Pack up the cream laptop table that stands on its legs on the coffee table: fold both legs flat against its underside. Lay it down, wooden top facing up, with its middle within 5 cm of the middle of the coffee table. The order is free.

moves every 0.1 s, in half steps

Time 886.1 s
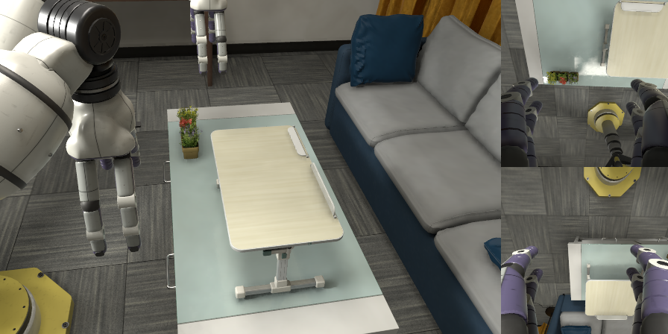C540 R443642396500600500478500598202t529383735i529616735m471616735r471384735e385610307 L472639563500600500522500402202t529617735i529383734m471383734r471617734e360573595

Rt500501500i500499500m500499500r500501500 Lt500499500i500501500m500501500r500499500
R497510480510498498500t500512500i500488500m500488500r500512500 L514508498491500495500t500495500i500505500m500505500r500495500
R489526452524496497500 L537520494479502489500i500505500m500505500r500495500
R486538427538496497500t500510499i500489499m500489499r500510499 L551530493468502483500t500496500i500505500m500505500r500495500
R485542425542496497500t500506499i500490499m500490499r500510499 L554530492466502482500t500497500i500505500m500505500r500495500
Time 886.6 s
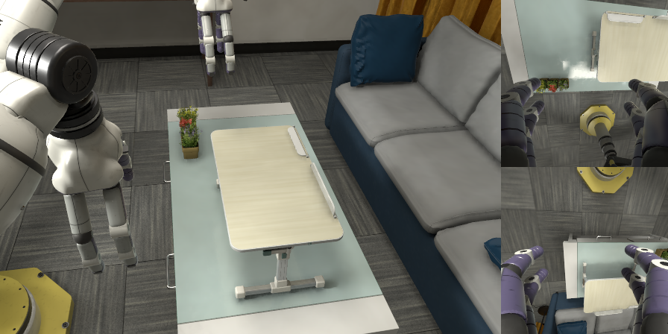C540 R441647386504598517476484596180t529397734i529602735m471602735r471397735e382619290 L480643561507599485520483403196t529611735i529390735m471390735r471610735e361579601

R485538429544498498500t500505500i500489500m500489500r500511500e448590353 L552528496465502480500t500497500i500505500m500505500r500495500
R485540434543498500500t500506500i500488500m500488500r500512500e434576364 L551526493465502480500t500497500i500504500m500504500r500496500e494548542
R486538441542498502500t500507500i500487500m500487500r500512500e432582379 L547528495466502478500t500497500i500504500m500504500r500496500e490578562
R487538443541498499500t500508500i500488500m500488500r500512500 L546524495467504476500t500497500i500504500m500504500r500496500
R489540452541498499500t500508500i500488500m500488500r500512500 L541530499466504475500t500497500i500504500m500504500r500496500
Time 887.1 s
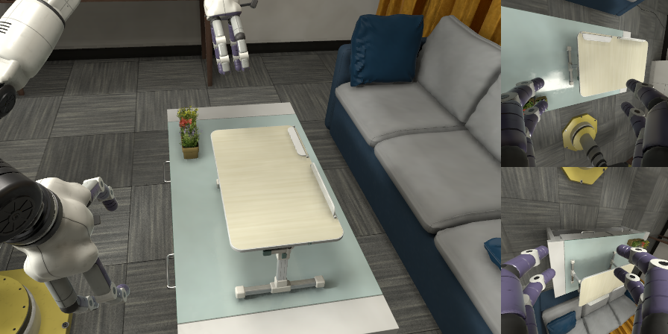C540 R437656373507586551472453584149t529408734i529583734m471583734r471416734e365641256 L493650558523587456511453412183t529606735i529397735m471397735r471603735e361597615

R494542456541498499500t500509500i500488500m500487500r500512500 L541528494467502476500t500496500i500504500m500504500r500496500
R495540461541500499500t500509500i500488500m500488500r500512500 L538524497468502474500t500496500i500504500m500504500r500496500
R495538466541502499500t500510500i500488500m500488500r500512500 L535526498468502474500t500496500i500504500m500504500r500496500
R497540471541502499500t500510500i500488500m500488500r500512500 L533526497468502474500t500497500i500504500m500504500r500496500
R499540477541504499500t500510500i500488500m500488500r500512500 L530526498468502474500t500497500i500504500m500504500r500496500
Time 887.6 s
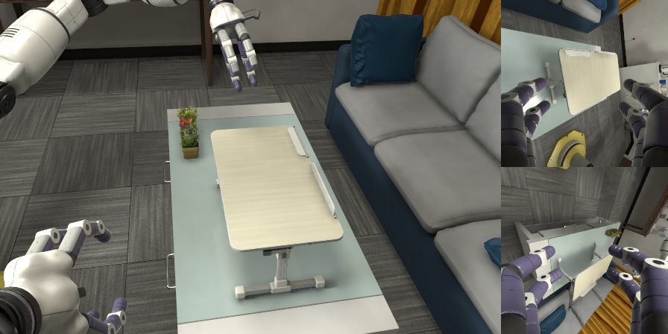C540 R436666365510563577471428563115t529424734i529565734m471564734r471435734e347667238 L503655555537566434496430428171t529599735i529403735m471403735r471597735e358620628

R500538482541504499500t500510500i500488500m500488500r500512500 L527522500469500473500t500496500i500504500m500504500r500496500
R501536489541504499500t500511500i500488500m500488500r500512500 L522524500469498473500t500496500i500504500m500504500r500496500
R502538496540506501500t500512500i500488500m500488500r500512500 L520524501470498471500t500496500i500504500m500504500r500496500
R505536503540508501500t500512500i500488500m500488500r500512500 L516524504470498471500t500497500i500504500m500504500r500496500
R508534511541510499500t500512500i500488500m500488500r500512500 L511522506470496471500t500497500i500504500m500504500r500496500
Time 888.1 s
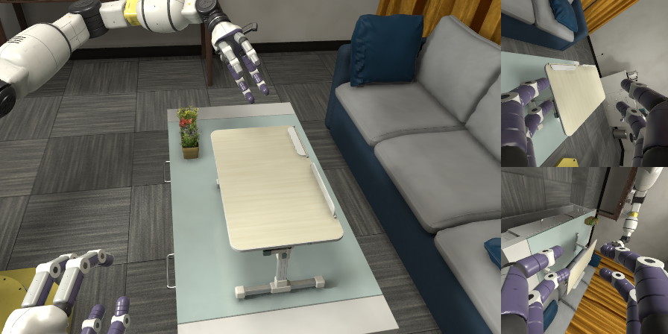C540 R437673365516533593473411536079t529442734i529546734m471546734r471453735e331689232 L509660555550536421477418448159t529593735i529409735m471409735r471591735e353645635

R510536516541510499500t500512500i500488500m500488500r500512500 L508522506472492472500t500497500i500504500m500504500r500496500
R511534526540510501500t500512500i500495500m500495500r500510500 L502520505472490472500t500496500i500504500m500504500r500496500
R514532534540512501500t500512500i500495500m500495500r500505500 L496518507473488474500t500496500i500504500m500504500r500496500
R516530542540514501500t500512500i500496500m500497500r500503500 L490520511473484474500t500496500i500504500m500504500r500495500
R520530549539516502500t500502499i500495499m500495499r500505499 L484520510473482474500t500496500i500504500m500505500r500495500e446628499
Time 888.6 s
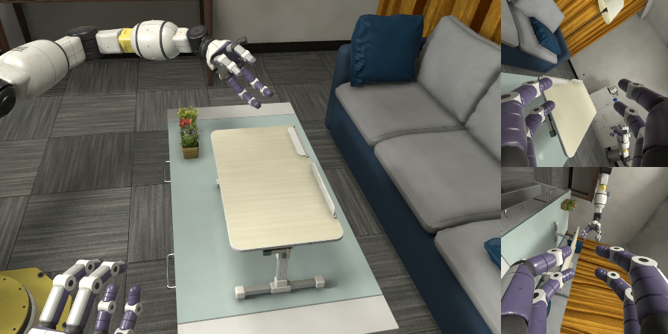C540 R441680373526500596475403507049t529461734i529536734m471536734r471464734e321712236 L509663557563505423462415464147t529588735i529415735m471415735r471584735e342672639

R521530559538518504500t500509497i500482495m500482495r500517495 L478520511474480475500t500496500i500505500m500505500r500495500e442636490
R522526566538520504500t500503499i500496499m500496499r500504499 L475518514475478478500t500496500i500505500m500505500r500495500
R526526572536522505500t500512498i500488497m500489497r500511497 L470514514476474481500t500497500i500505500m500505500r500495500
R530526581535524507500t500500502i500509503m500510503r500490503 L467516512476472485500t500496500i500505500m500505500r500495500
R532524589532526508500 L464514513477470488500t500496500i500505500m500505500r500495500
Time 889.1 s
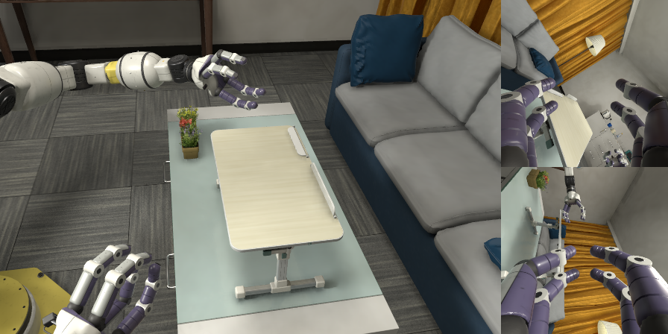C540 R450685391543473586478404481034t529468733i529528733m471529733r471472733e319739253 L503666561578480441456415471134t529582735i529422735m471423735r471577735e326705634

R535522597529528509500i500510503 L462512512479470489500t500496500i500505500m500505500r500495500
R537520603526530511500m500503501 L461512514480470492500t500496500i500505500m500505500r500495500
R539518606522530514500 L461512514480468494500t500496500i500505500m500505500r500495500
R540518609516530517500 L460510513481468497500t500496500i500505500m500505500r500495500
R541514607509532518500e589478546 L460510513482468500500t500496500i500505500m500505500r500495500
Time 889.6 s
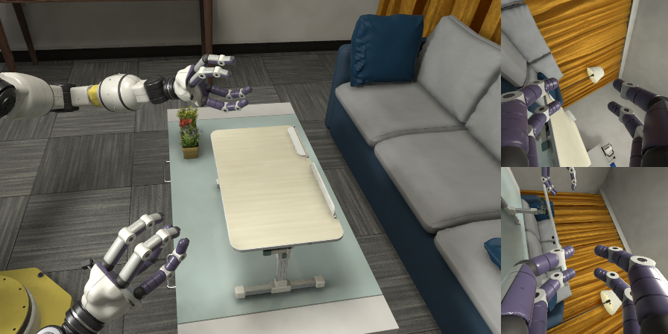C540 R460689413564463568480407468043t529466734i529534735m471535735r471465734e326757279 L495668566589469467460413473121t529576735i529429735m471429735r471570735e311727624

R541512603501532521500e609452537 L468506510487476500500t500496500i500505500m500505500r500495500
R543516599494530524500e622442543 Lt500496500i500505500m500505500r500495500
R543520590484526526500e627426542 L498500499t500495500i500505500m500505500r500495500
R538518579477524526500e626412539 L500500500500502500500t500495500i500505500m500505500r500495500
R535514563472520528500e622400534 Lt500495500i500505500m500505500r500495500
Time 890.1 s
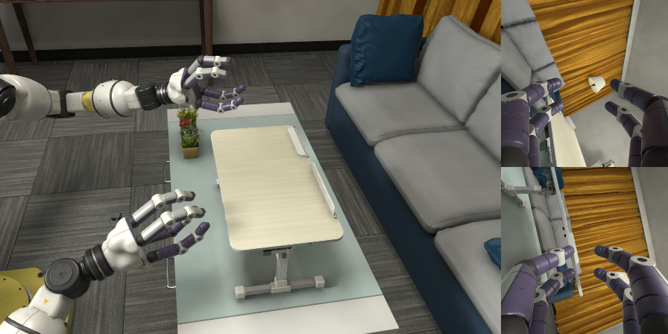C540 R474694437586482548491403479043t529466734i529534735m471535735r471465734e352747293 L491668568592467480462411474106t529568735i529437735m471437735r471562735e307732621

R532516551469516529500e612398531 Lt500495500i500505500m500505500r500495500
R530514538467514528500e601396530 L500502500t500495500i500505500m500505500r500495500
R524512528466510525500e586400529 Lt500495500i500505500m500505500r500495500
R515508519475506521500e561424521 Lt500495500i500505500m500505500r500495500
R509504509 Lt500495500i500505500m500505500r500495500
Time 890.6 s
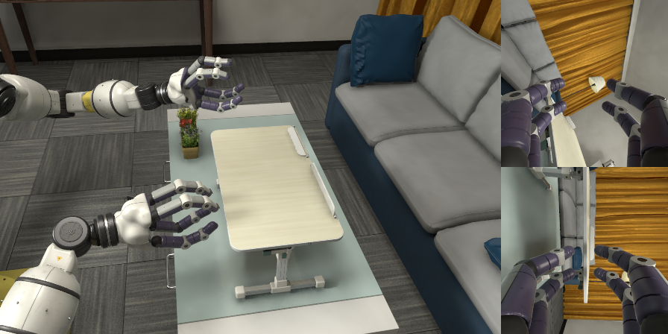C540 R480699444592509539508400503043t529466734i529535735m471535735r471465734e374726301 L491669568592467480462411474091t529560735i529444735m471444735r471555735e307732621

Lt500495500i500505500m500505500r500495500
R501498498499500502500 Lt500495500i500505500m500505500r500495500
Lt500495500i500505500m500505500r500495500
R500500500 Lt500495500i500505500m500505500r500495500
Lt500495500i500505500m500505500r500495500
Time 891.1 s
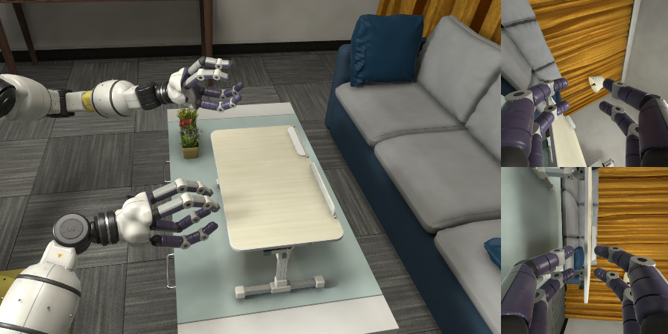C540 R480699444591510539510401504043t529466734i529535735m471535735r471465734e376724301 L491669568592467479463411474077t529553735i529451735m471451735r471549735e307732621

Lt500495500i500505500m500505500r500495500
Lt500495500i500505500m500505500r500495500
R505500503t500505500i500495500m500495500r500505500 Lt500494500i500505500m500505500r500495500
R530500511 Lt500494500i500505500m500505500r500495500
R556502518500498500500t500505500i500495500m500495500r500505500 Lt500494500i500505500m500505500r500495500
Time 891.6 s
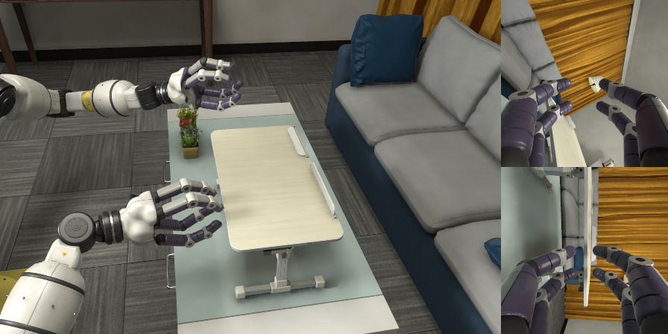C540 R485699445592510539510401504035t529470734i529531735m471530735r471469734e376724303 L491669568592467479463411474059t529543735i529459735m471459735r471541735e307732621

R568502524t500504500i500495500m500495500r500505500e522478527 Lt500494500i500505500m500505500r500495500
R567498528t500504500i500495500m500495500r500505500e525474531 L500500500t500494500i500505500m500505500r500495500
R562498528t500504500i500495500m500495500r500505500 Lt500494500i500505500m500505500r500495500
R557500525t500504500i500495500m500495500r500505500 Lt500495500i500505500m500505500r500495500
R550500521t500504500i500495500m500495500r500505500 L500500500t500495500i500505500m500505500r500495500
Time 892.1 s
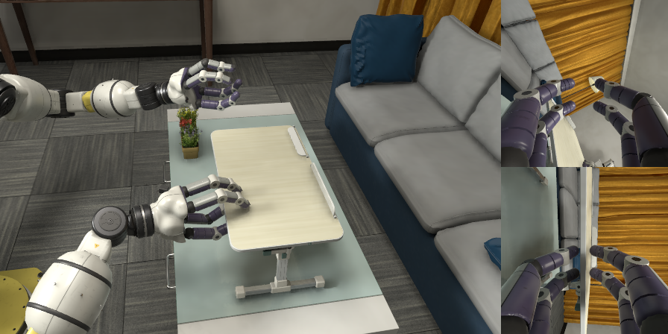C540 R500700452591510539510401504023t529476734i529524735m471524735r471475734e382719312 L491669568592467479463411474044t529535735i529466735m471466735r471534735e307732621

R536496517t500504500i500495500m500495500r500505500 Lt500495500i500505500m500505500r500495500
R520498508t500504500i500494500m500495500r500505500 Lt500495500i500505500m500505500r500495500
Rt500504500i500494500m500495500r500505500 Lt500495500i500505500m500505500r500495500
Rt500504500i500494500m500495500r500505500 Lt500495500i500505500m500505500r500495500
Rt500504500i500500499m500494500r500505500 Lt500495500i500505500m500505500r500495500
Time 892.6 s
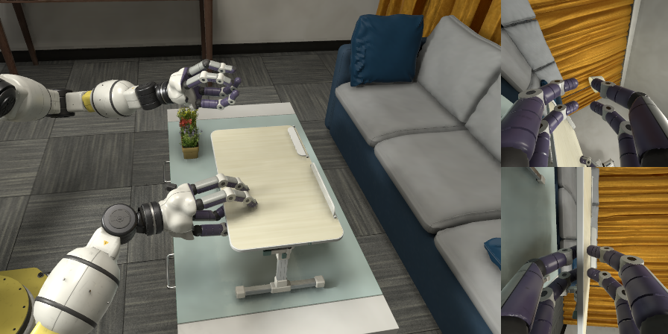C540 R506699454591510540510401504009t529483734i529517735m471517735r471483735e383718315 L491669568592467479463411474026t529526735i529474735m471474735r471526735e307732621

R500500500t500504500m500500499r500505500 Lt500495500i500505500m500505500r500495500
Rt500504498i500491496m500492496r500507497 Lt500495500i500505500m500505500r500495500
Rt500512494i500476491m500478490r500520491 Lt500495500i500505500m500505500r500495500
Rt500521489i500464483m500464482r500532483 Lt500495500i500505500m500505500r500495500
Rt500523488i500462481m500463481r500536481 Lt500495500i500505500m500505500r500495500
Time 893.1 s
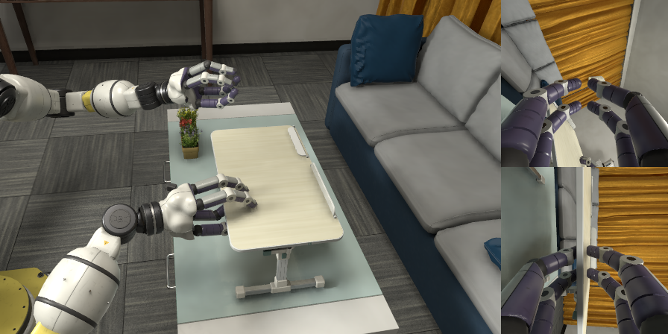C540 R506699454591510540510401504004t529485734i529514734m471515734r471485734e383718315 L491669568592467479463411474011t529518735i529481735m471482735r471518735e307732621

Ri500464482 Lt500495500i500505500m500505500r500495500
Lt500495500i500505500m500505500r500495500
Lt500495500i500505500m500505500r500495500
Lt500495500i500506500m500506500r500495500
Lt500497499i500505498m500505498r500495498
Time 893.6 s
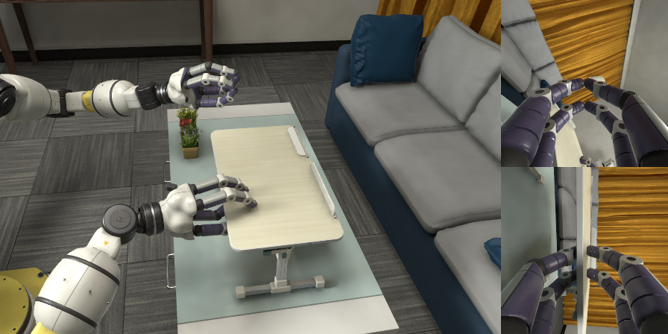C540 R506699454591510540509401504004t529485733i529514734m471515734r471485734e383718315 L491669568592467479463411474000t529511735i529488735m471488735r471512735e307732621

R500498500 Lt500489495i500517493m500517493r500483493
R512490502e511480501 Lt500479490i500530485m500529485r500470485
R527476505 Lt500474487i500537480m500537480r500463480
R539460507
R545450510 L500500500t500475487
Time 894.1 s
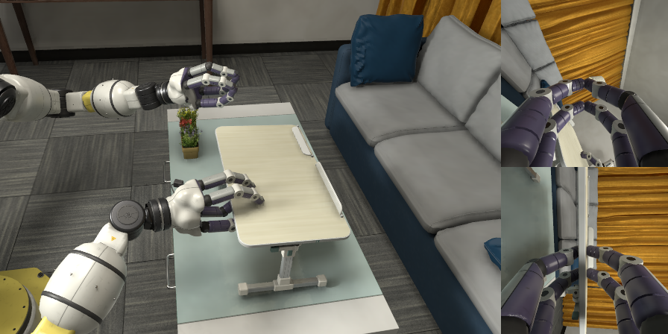C540 R512695455591511540510401503004t530485733i529514734m471514734r471485734e386714316 L491669568592467479463411474000t529508734i529490734m471491734r471509734e307732621

R546436511499500502500
R545420512501500503500e532434526
R544400512502500501500e534424527
R541388512504500502500e532418526
R534382513505500503500i500463480r500534482e527416526
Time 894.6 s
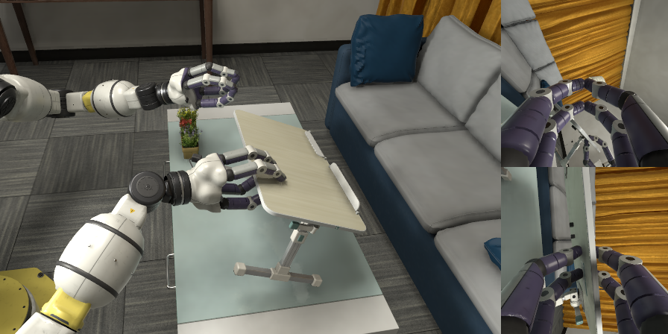C540 R524675458590514540515401502004t529484733i529514735m471516735r471487733e394697323 L491669568592467479463411474000t529508734i529490734m471491734r471509734e307732621

R524376515507500504500e525416526 L497500501
R515372515511498506500e521418525 L497498501
R511370517512498506500e517422527
R507368517517498507500e513432532
R500374518519500507500m500458478r500532484e508438531
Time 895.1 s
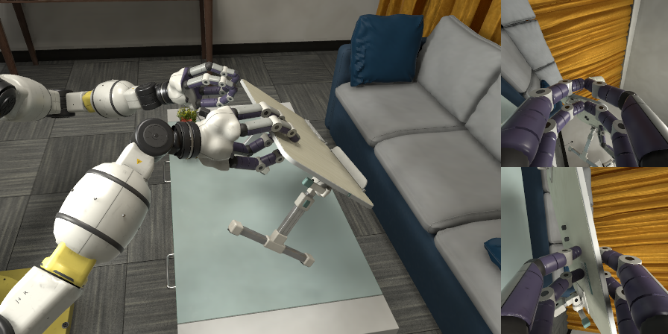C540 R528645462588522542525403499005t529483733i529514735m471519736r471488732e399672331 L491669568592467480463411474000t529508734i529490734m471491734r471509734e307732621

R498378517520502510500e505438534
R495380518520500510500e504440536
R497392514520500508500e501452532
R498410508521500507500e500464522
R498448504517502502500
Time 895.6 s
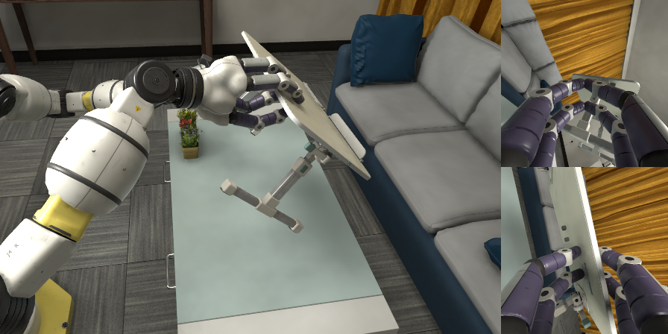C540 R528622466585528544536407491005t529482733i529513735m471519736r471488732e400652341 L491669568592467479462411474000t529508734i529490734m471491734r471509734e307732621

hold
hold
hold
R497488501512500495500
hold
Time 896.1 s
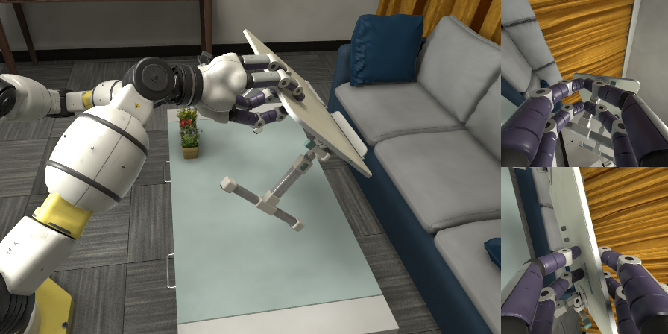C540 R528620466586527543535407489006t528482734i529513735m471519736r471488732e400652341 L491669568592467479463411474000t529508734i529490734m471491734r471509734e307732621

R498494499513500496500 L505506487
R498494499513500496500 L514514464498498499500
R499494497513500496500 L521520448496498500500
L521520439494498499500
L515516436494498499500
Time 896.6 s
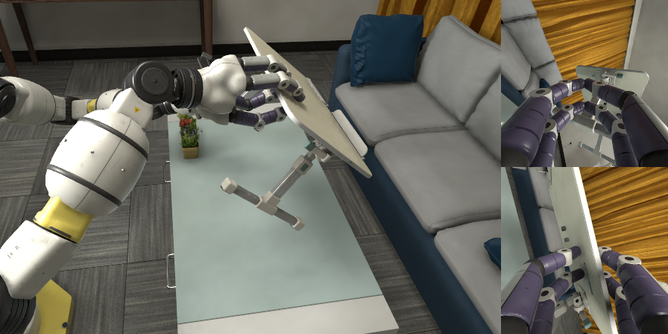C540 R528620466586526544535407486006t528482734i529513735m471519736r471488732e400653341 L495673557592466482463410476000t529508734i529490734m471491734r471509734e313738617

L513514432496498500500e541536469
L510510433495498502500
L508506428493496501500
R496494503513498498500 L510500420492494498500
L515496415492494498500
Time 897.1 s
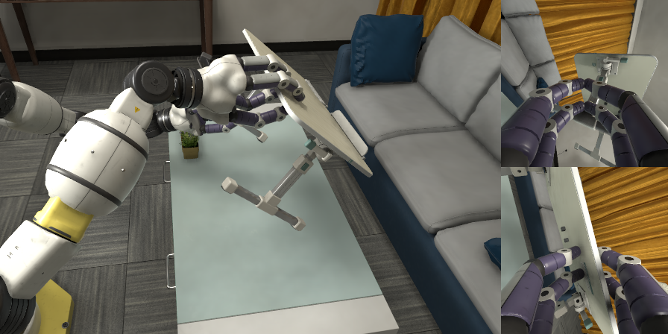C540 R528620466586526544535407487006t528481734i529512735m471519736r471488732e400653341 L498675541593465488463409480000t529508734i529490734m471491734r471509734e326749606

R498492499 L524490411492494498500e578548432
L527480413489494499500e588546422
L536472413489494499500e596540415
L544466417492494498500e603532411
L550460427492494498500
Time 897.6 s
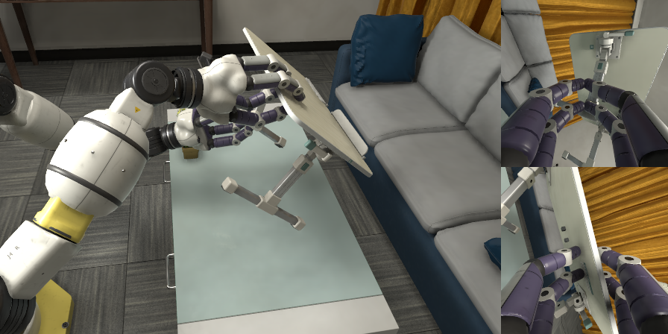C540 R528620466586526544535407486006t528481734i529513735m471519736r471488732e400653341 L508669516593463500463408485000t529508734i529490734m471490734r471509734e350761583

L549456440492494498500
L549450449492494498500
R497492501511500497500 L550446456492496498500
L551448468491496500500
L548450478491496500500
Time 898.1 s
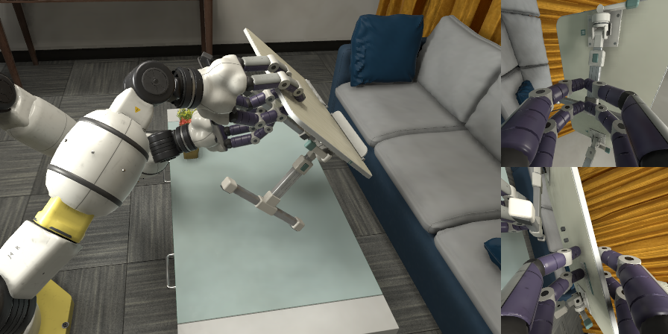C540 R528620466586526544535407486006t528481734i529513735m471519736r471488732e400654341 L521655506592462510463408491000t529508734i529490734m471490734r471509734e374762561

L539456482494496499500
R496494503 L531466489496498498500
L522476493498500499500e524490476
L515484497e515492488
L508490502e507494499
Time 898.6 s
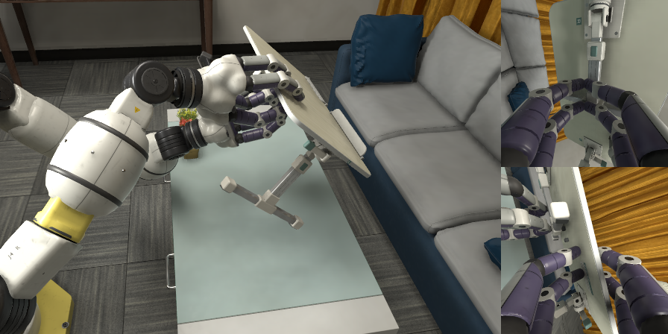C540 R528620467586526545535408485006t528481734i529513735m471519736r471488732e400654341 L528648503592462514463407493000t529508734i529490734m471491734r471509734e385758550

Le502496505
R498492499 L483514493
L456546477
Rt501527487i500466480m500459478 L437570456502502501500
R498492499507500495500 L436572442503502499500
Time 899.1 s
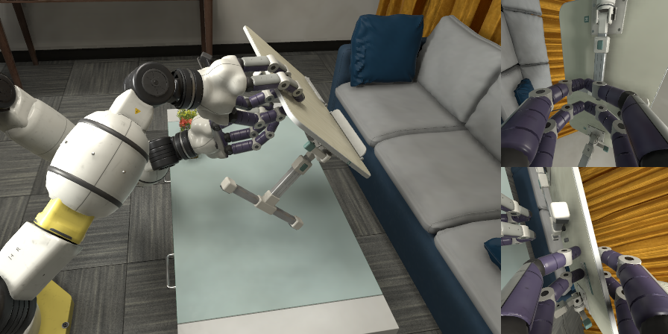C540 R528620467586526545535408485006t528481734i529513735m471519736r471488732e400654341 L519658497592463511463407492000t529508734i529490734m471491734r471509734e377764550

L442564429
L448560419501500498500
L452556410
L454552406502502501500
L460546400
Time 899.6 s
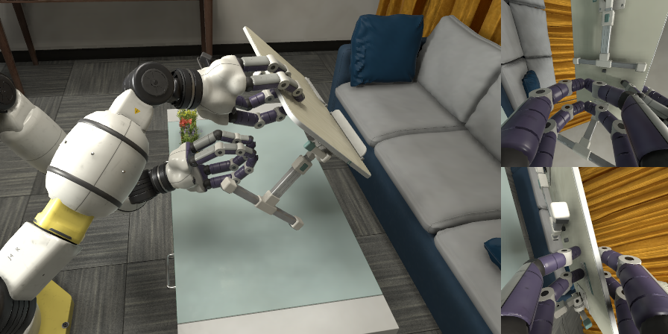C540 R528620466586525545535407485006t528481734i529513735m471519736r471488732e400654341 L507672478592463510463407491000t529508734i529490734m471491734r471509734e364774537

L462542399
L469538396501502498500
L471536392503502499500
L477530393503502499500
L483526390
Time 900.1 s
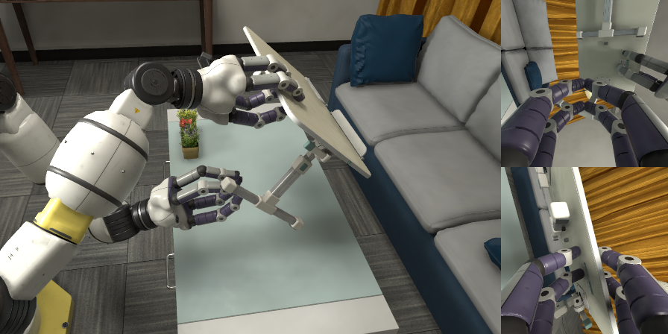C540 R528620466586525545535407485006t528481734i529513735m471519736r471488732e400654341 L498683448592462509463408490000t529508734i529490734m471491734r471509734e357779518

L492522390502504501500
L498518384
L504510385504504502500
L514502388504504502500
L530492391504506502500
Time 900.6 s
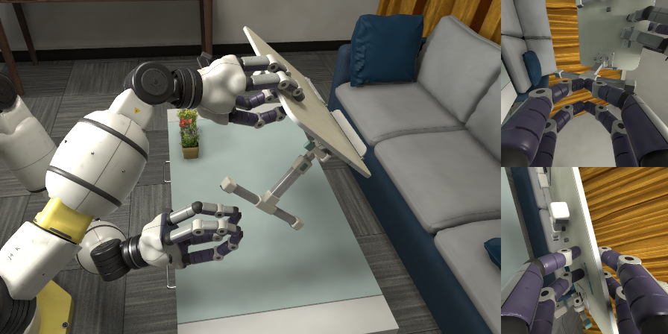C540 R528620466586525544535407485006t528481734i529513735m471519736r471488732e400654341 L499686418592462507463408489000t529508734i529490734m471491734r471509734e360776497

L546478402504506502500
L564462421504506502500
L578446446504506502500
L568452473503506504500
L534476491
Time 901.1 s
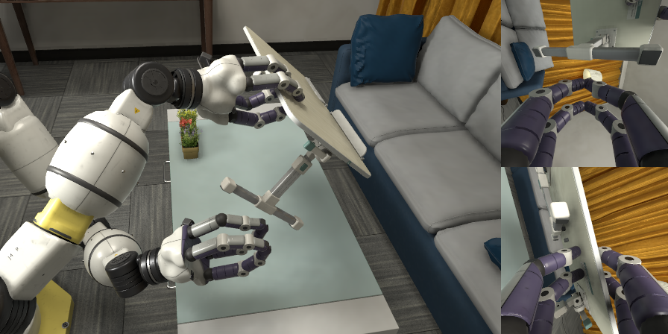C540 R528620466586525545535407485006t528481734i529513735m471519736r471488732e400654341 L515676402592461505462408488000t529508734i529490734m471491734r471509734e375765481

L507496499
hold
hold
hold
hold
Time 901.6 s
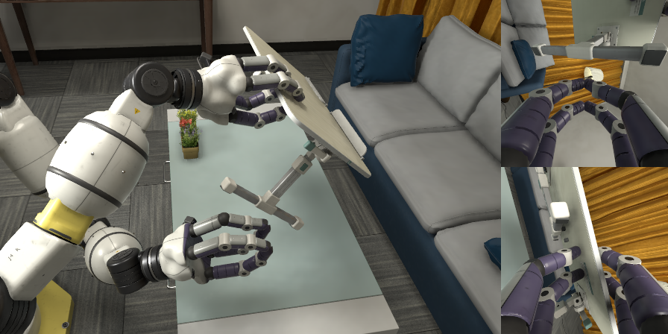C540 R528620466586525545535407485006t528481734i529513735m471519736r471488732e400654340 L515676402593463503463408488000t529508734i529490734m471491734r471509734e375765481

L499496502
hold
hold
hold
L537472508
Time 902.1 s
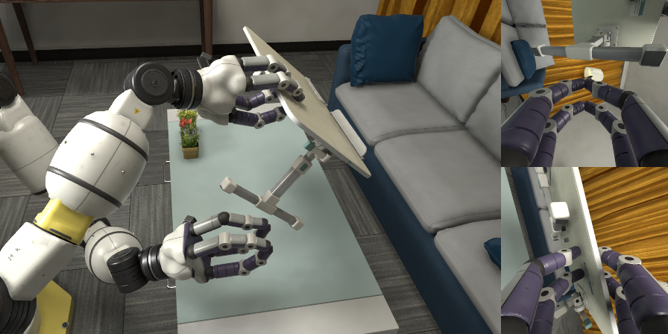C540 R528620466586525545535407485006t528481734i529513735m471519736r471488732e400654340 L516676402593463503463408488000t529508734i529490734m471491734r471509734e376765482

R500492500 L568450517502502501500
L555460533504500500500
L514494546504500500500
L494518551504498500500
L490516553
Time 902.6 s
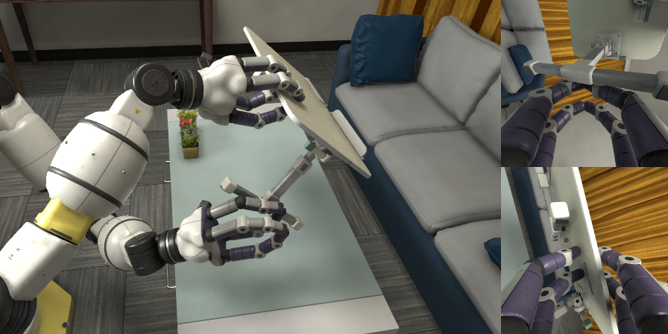C540 R528620466586525545535407485006t528481734i529513735m471519736r471488732e400654341 L524672412593463503464408485000t529508734i529490734m471491734r471509734e381763486

R498490499507500495500 L484510566499496497500
L477508583495494497500
L479502593495494497500
L485496594495492497500
L493484596493490496500
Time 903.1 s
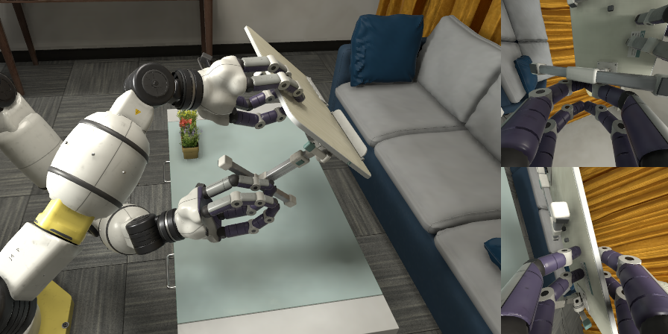C540 R528620466586525545535407485006t528481734i529513735m471519736r471488732e400655341 L520673434592462508463408487000t529508734i529490734m471491734r471509734e376769499

L500480590490492497500
L506472589490492497500
L511464587492490498500
L519454580492490498500
L526448572492490498500
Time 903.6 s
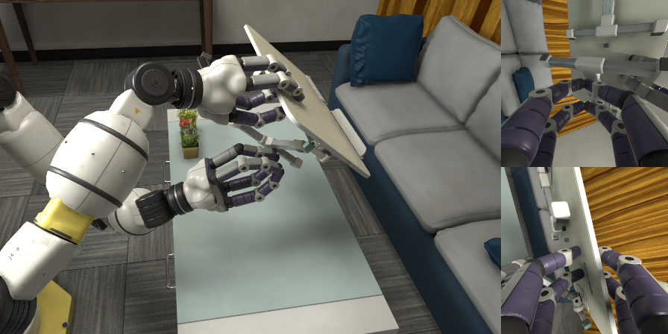C540 R528620467586525545535408485006t528482734i529513735m471519736r471488732e400654341 L523664457591461516462408492000t529508734i529490734m471491734r471509734e377769507

L529448565492492498500
L531450557492492498500
L533448549492492498500
L532450542494492499500
L529456526496494498500
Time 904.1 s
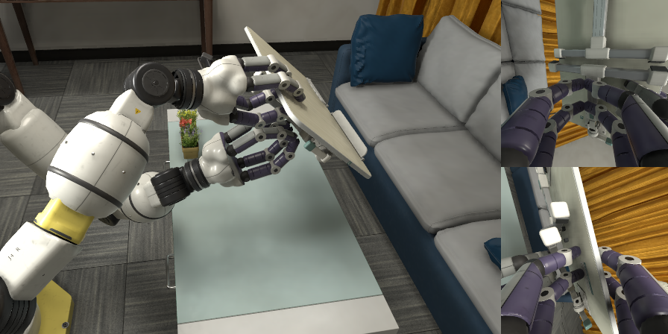C540 R528620466586525545535407485006t528481734i529513735m471519736r471488732e400654341 L531652469589461523461408494000t529508734i529490734m471491734r471509734e387762506

L524464519496496498500
L517474511
R498492499 L511480506
L504488502500500500500
L496498503
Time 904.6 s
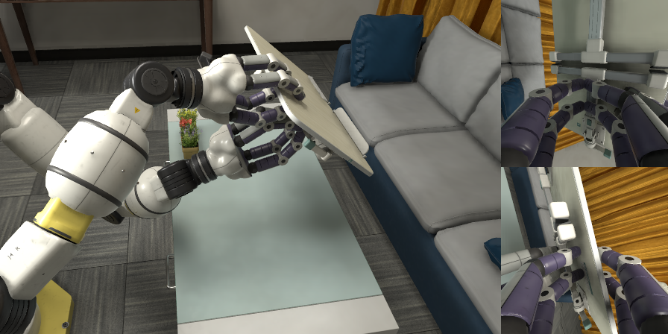C540 R528619466586525544534407486006t528482734i529513735m471519736r471488732e400654341 L535646472589461525461408496000t529508734i529489734m471491734r471509734e392758505

L467524507502510501500
L437548517504520502500
L418558536503522504500
L414550548504522502500
R497490501 L412536560502520501500
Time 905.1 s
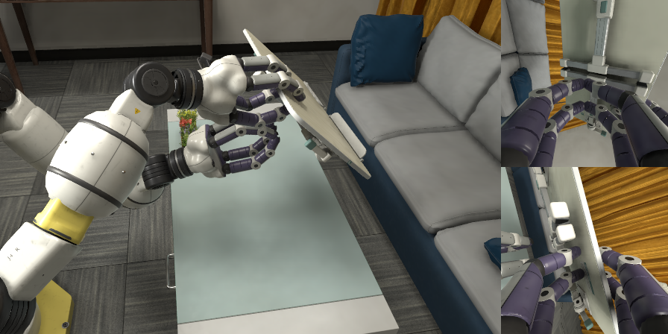C540 R528620466586525545535407487006t528482734i529513735m471520737r471488732e400654340 L520657478592463512463407500000t529508734i529490734m471491734r471509734e378768525

L416530569502518501500
L417522576502516501500
L421516578502516501500
L422512581502514501500e411488641
L432510578502512501500e415482625
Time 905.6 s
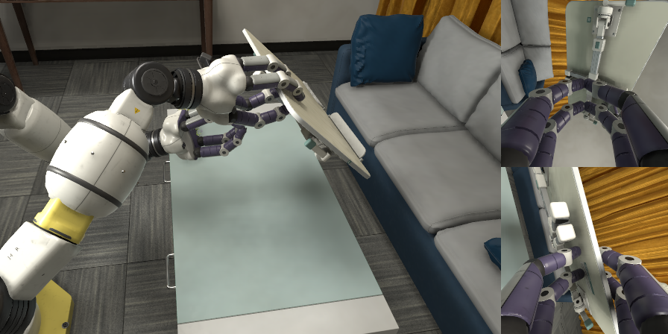C540 R528620466586525545535407487006t528482734i529513735m471520737r471488732e400654340 L498663499593465495465406505000t529508734i529490734m471491734r471509734e357769563

L460506547502506501500e446486573
L484502517e479496523
Le497504492
hold
R498496504512500495500 L495500506500500500500t500476488m500535481r500465481
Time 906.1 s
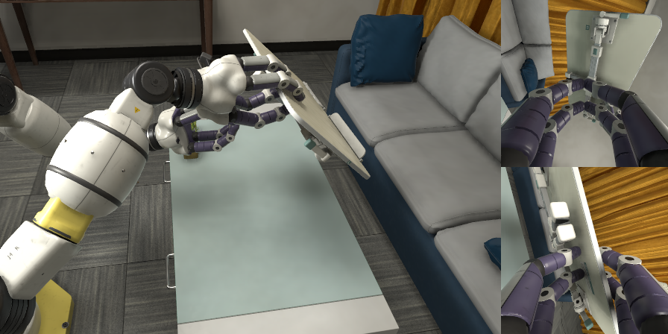C540 R528620466586526544535407487006t528482734i529513735m471520737r471488732e400654341 L494664503594465494465406505000t529508734i529490734m471491734r471509734e350767573

R495512527512496495500 L472502537500504500500t500489493i500522488m500521488r500479488
R490528553513492493500 L446504569502508501500t500512498i500495497m500494497r500507497e417470594
R486544570513490493500 L438506580502512501500t500520499i500475500m500474500r500526500e394466600
R486552570513490493500 L439504579502512501500t500519501i500472502m500473502r500528502e387462590
R491558561513492493500 L445502580502510501500t500519503r500521503e389458579
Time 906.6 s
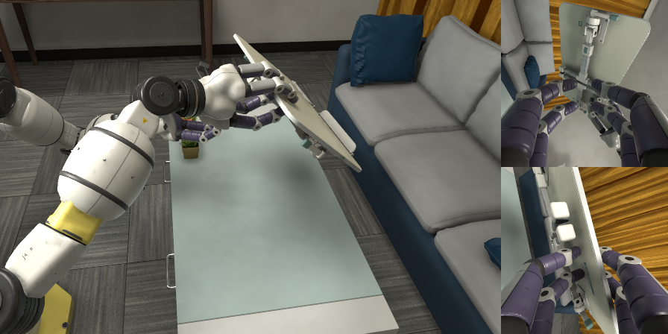C540 R526631481583523551534407487006t528482734i529513735m471520737r471488732e401661346 L481666521593466485467406507036t529529733i529467734m471467734r471533734e329760593

R492560554512492495500 L449500577502508501500e394454569
R490562549512492495500 L451500576500506500500e395452558
R490564545512492495500 L452500574500506500500t500502500r500501500e396454547
R491568538513494498500 L451500576500506500500m500499500
R493572535513494498500 L453498577500504500500
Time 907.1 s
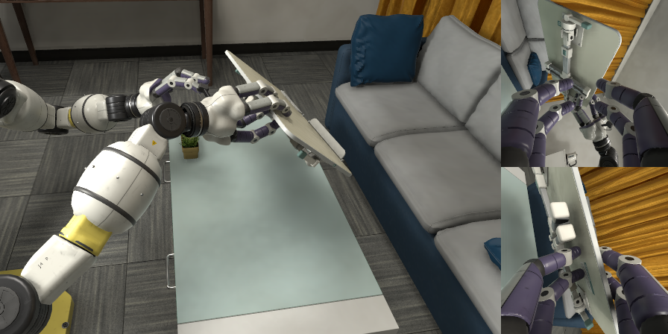C540 R524650493579522557534407488006t528482734i529513735m471520737r471488732e400673350 L469666540592468477469405509050t529538735i529463735m471463735r471537735e301746610

R491572534511494497500 L453496581500504500500
R491578534511494497500e494546512 L454498584500506500500
R493584530e492550511 L455500587501506498500
R494588524513496498500t501527489i500464480e490568515 L456498588501506498500
R495602518e487584516 L461502588500506500500
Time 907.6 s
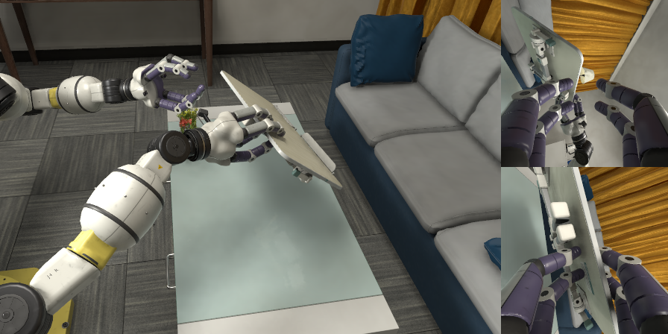C540 R522674501577521560534407489006t528482734i529513736m471520737r471488732e398684353 L457666562590469470471405510050t529538735i529463735m471462735r471538735e275728617

R497598514e484586514 L464498585500506500500
R494592511511498497500e481584515 L469498581500504500500
R494596511e477584517 L475500570500504500500
R498594508e475582518 L485500542
R499580506511498497500e477576517
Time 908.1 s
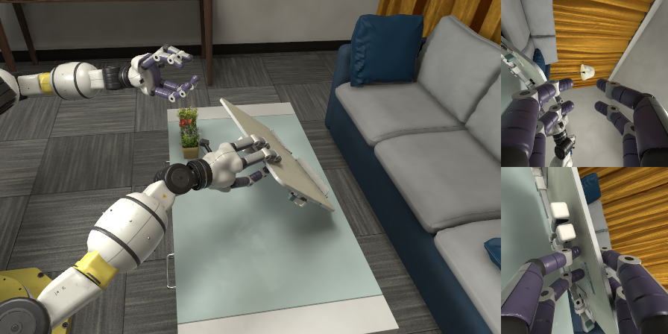C540 R522701504576520561534407489006t528481734i529513736m471520737r471488732e393699355 L451666577589470465472405511050t529538735i529463735m471462735r471538735e261714620

R496566503e476570515
R495554502e477564513
R496538500e479556514
R495532497510498498500e482550509
R484530492505496498500e487542491
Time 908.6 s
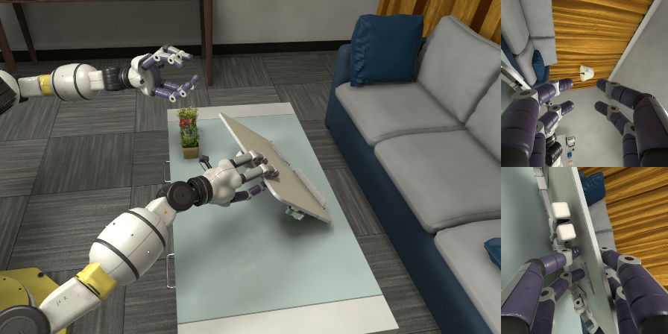C540 R521715504575520562534406490006t528481734i529513736m471520736r471488732e390708356 L451666577589469466471405511050t529538735i529463735m471462735r471538735e261716619

R472530485501494498500e492534476
R466534482496494498500e499522468
R465536481494492499500t501527487i500466480m500461480e502510465
R467544481489492499500e505502464
R467550481488490498500e510494464
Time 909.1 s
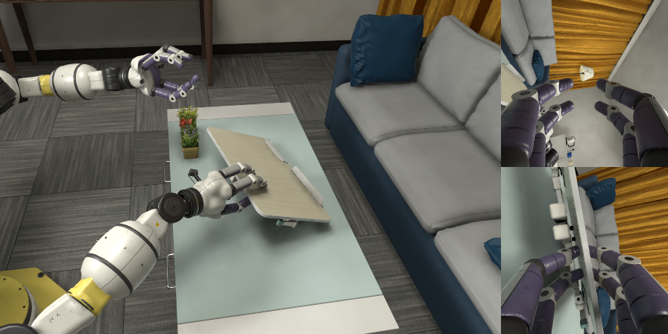C540 R512725499572525564531405502004t529480735i529510733m471517734r471487733e390711346 L451666577589469466471405511050t529538735i529463735m471462735r471538735e261716619

R469552482487490500500i500469483m500464482r500534483e510488467
R473554482486490502500e512484472
R476552485486490502500i500472485m500466483r500535481e515476481
R480552487487490502500e515474485
R484544492489490503500t501530486i500474487m500468486e516470490
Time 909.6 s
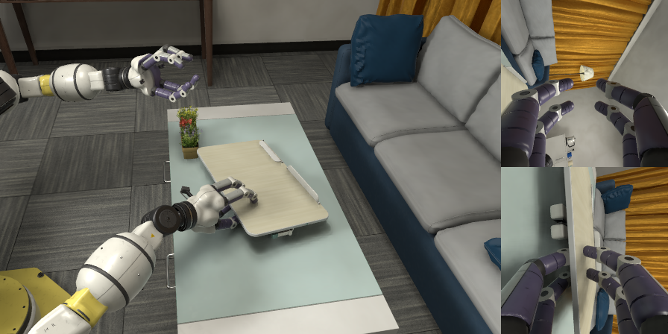C540 R506739496569532565528405517003t529479736i529508732m471514732r471484734e390710339 L451666577589469466471405511050t529538735i529463735m471462735r471538735e261716619

R486540493488490505500e519466494
R489532494489490503500e520466497
R490522497492492503500t500530485m500473488r500540479e518464500
R494512499494494503500e517466502
Re513472505
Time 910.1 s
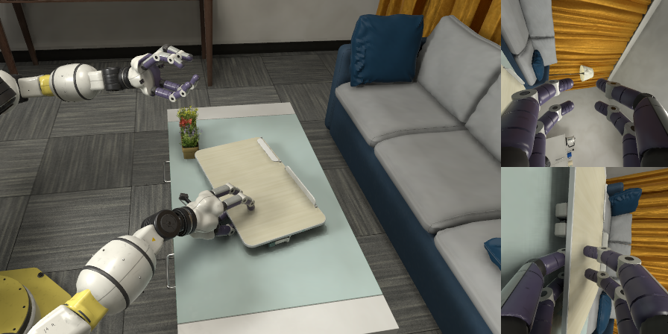C540 R505745495567536565529407523004t529480736i529509732m471511732r471481735e391707338 L451666577589469466471405511050t529538735i529463735m471462735r471538735e261716619

Rt500530485m500475490r500542478e512478504
Re511484501
Ri500474488r500542477e508484502
Re508482502
Rt500531484m500476490r500543476e507482504 L500500500
Re507482504
Ri500475489e507482504
Re507482504
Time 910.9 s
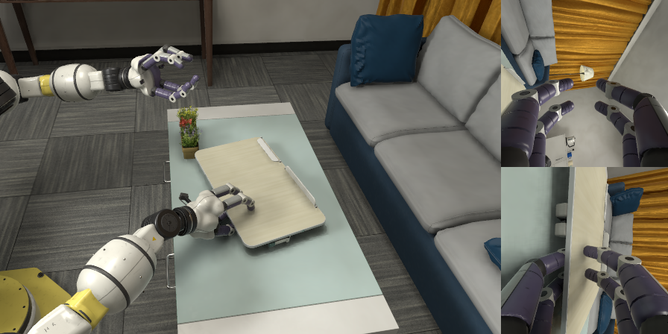C540 R505745495567537564529407523004t529480736i529509732m471512732r471482735e391707338 L451666577589469466471405511050t529538735i529463735m471462735r471538735e261716619

Rm501477491r501544475e507482504
Re507482504
Ri501476490e507482504
R496508500487494502500t500528486i501478491m501480493r501540478e507482504
R496506500490496502500t500513494i500490496m500491497r500519491
R496504500498498499500t500499500i500499500m500500501r500499500
R497504501t500497500i500501500m500502500r500498500 L501500498
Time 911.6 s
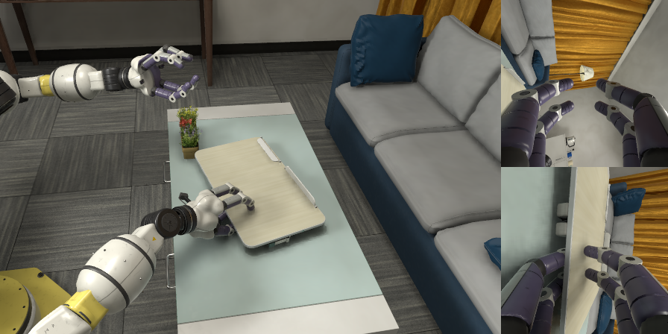C540 R504745495567538564529408524007t529478736i529511732m471513733r471479736e390709338 L451666577589469466471405511050t529538735i529463735m471462735r471538735e261716619

Rt500495500i500503500m500504500r500497500
Rt500489499i500516501m500515501r500490499
R498506499499498502500t500489498i500520501m500516501r500489498
R499508497496500503500t500490498i500515502m500512501r500490498
R500512496494500503500i500506502m500505501r500491500
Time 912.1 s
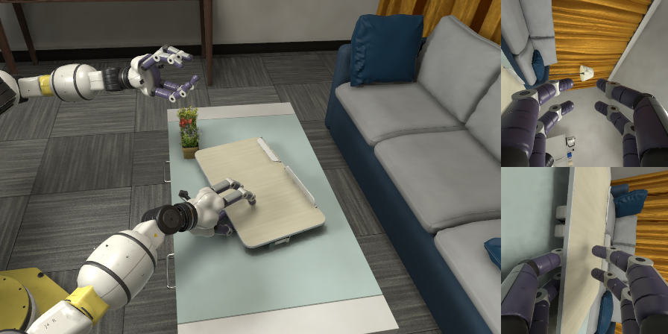C540 R504744496565541564531409527035t529469734i529530734m471529734r471472733e392705339 L451666577589469466471405511050t529538735i529463735m471462735r471538735e261716619

R502512496492500503500i500502501r500491501
R503512495492498503500t500502499i500497499m500497499r500499500
R503510495494498503500t500510498i500488496m500488496r500509498
R504508493494500503500t500517495i500479492m500478492r500519494
R497506492496500503500t500517494i500477491m500477491r500522492
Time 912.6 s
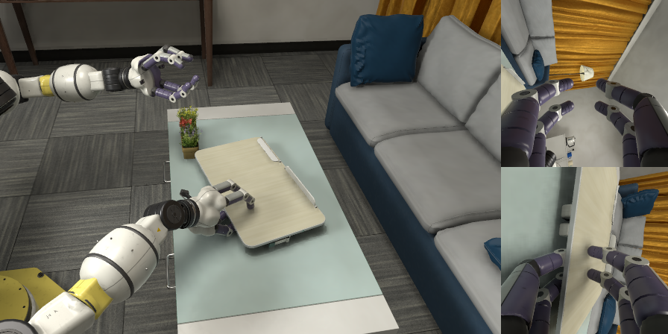C540 R504746495563547562534412533011t529479730i529516729m471515729r471480731e394699340 L451666577589469466471405511050t529538735i529463735m471462735r471538735e262716619

R492500489t500493503i500511504m500512504r500490504
R482500479t500488505i500517506m500518506r500487505
R471500469t500487505i500520507m500520507r500485505
R459502458t500497501i500507502m500507502r500488503e495506441
R450506449t500502500i500499500m500499500r500490502
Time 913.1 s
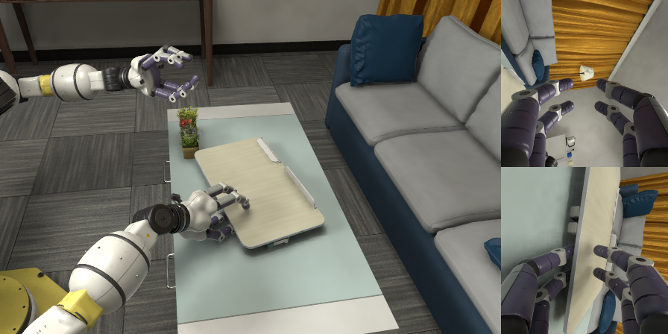C540 R497745488563547561533412533039t529468735i529533736m471533736r471471735e393700331 L451666577589469466471405511050t529538735i529463735m471462735r471538735e262716619

R441506440t500503499
R436506437
R438498438r500491502
R446488444e485498429
R458458455
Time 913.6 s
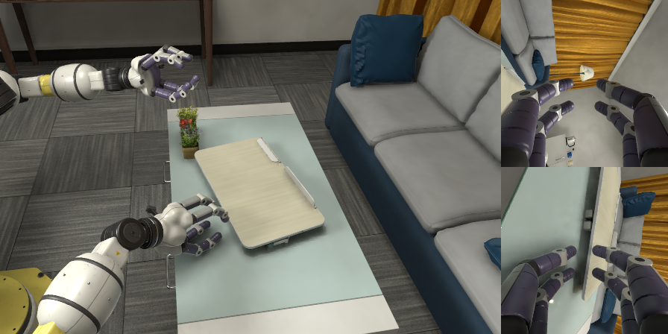C540 R481743472564547561533412533034t529470734i529530735m471531735r471463737e388705311 L451666577589469466471405511050t529538735i529463735m471462735r471538735e262716619

R467424465r500501499
R474400475r500506498e513430466
R485398485r500507498e517420480
R494426495e515440492
R499466497e508470497
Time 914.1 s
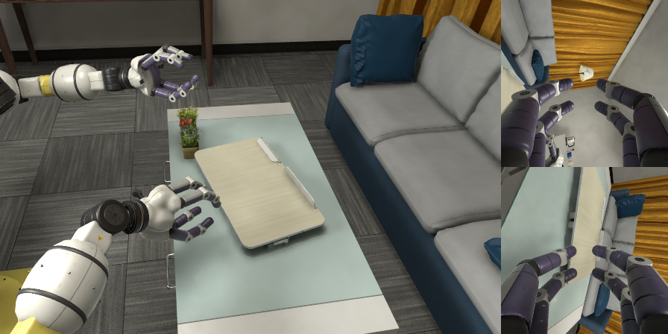C540 R476721468563547562534412533034t529470734i529530735m471530735r471469735e390691303 L451666577589469466471405511050t529538735i529463735m471462735r471538735e262716619

L502502501
Rr500501500
hold
hold
hold
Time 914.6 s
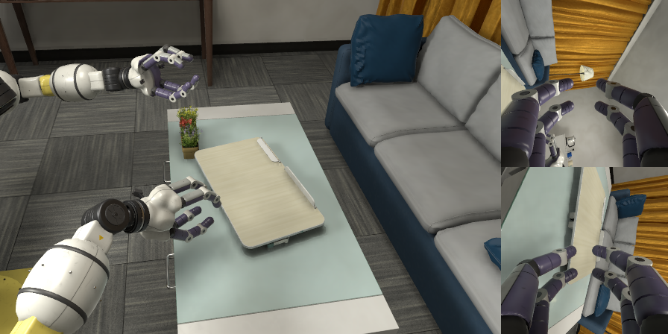C540 R476721467563547562534412533034t529470734i529530735m471530735r471470735e390690303 L451666577589469466471405511050t529538735i529463735m471462735r471538735e262716619

hold
hold
hold
hold
hold
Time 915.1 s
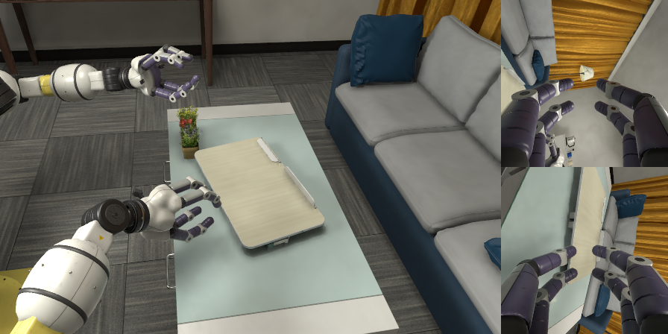C540 R476721467563547562534412533034t529470734i529530735m471530735r471470735e390690303 L451666577589469466471405511050t529538735i529463735m471462735r471538735e262716619

done
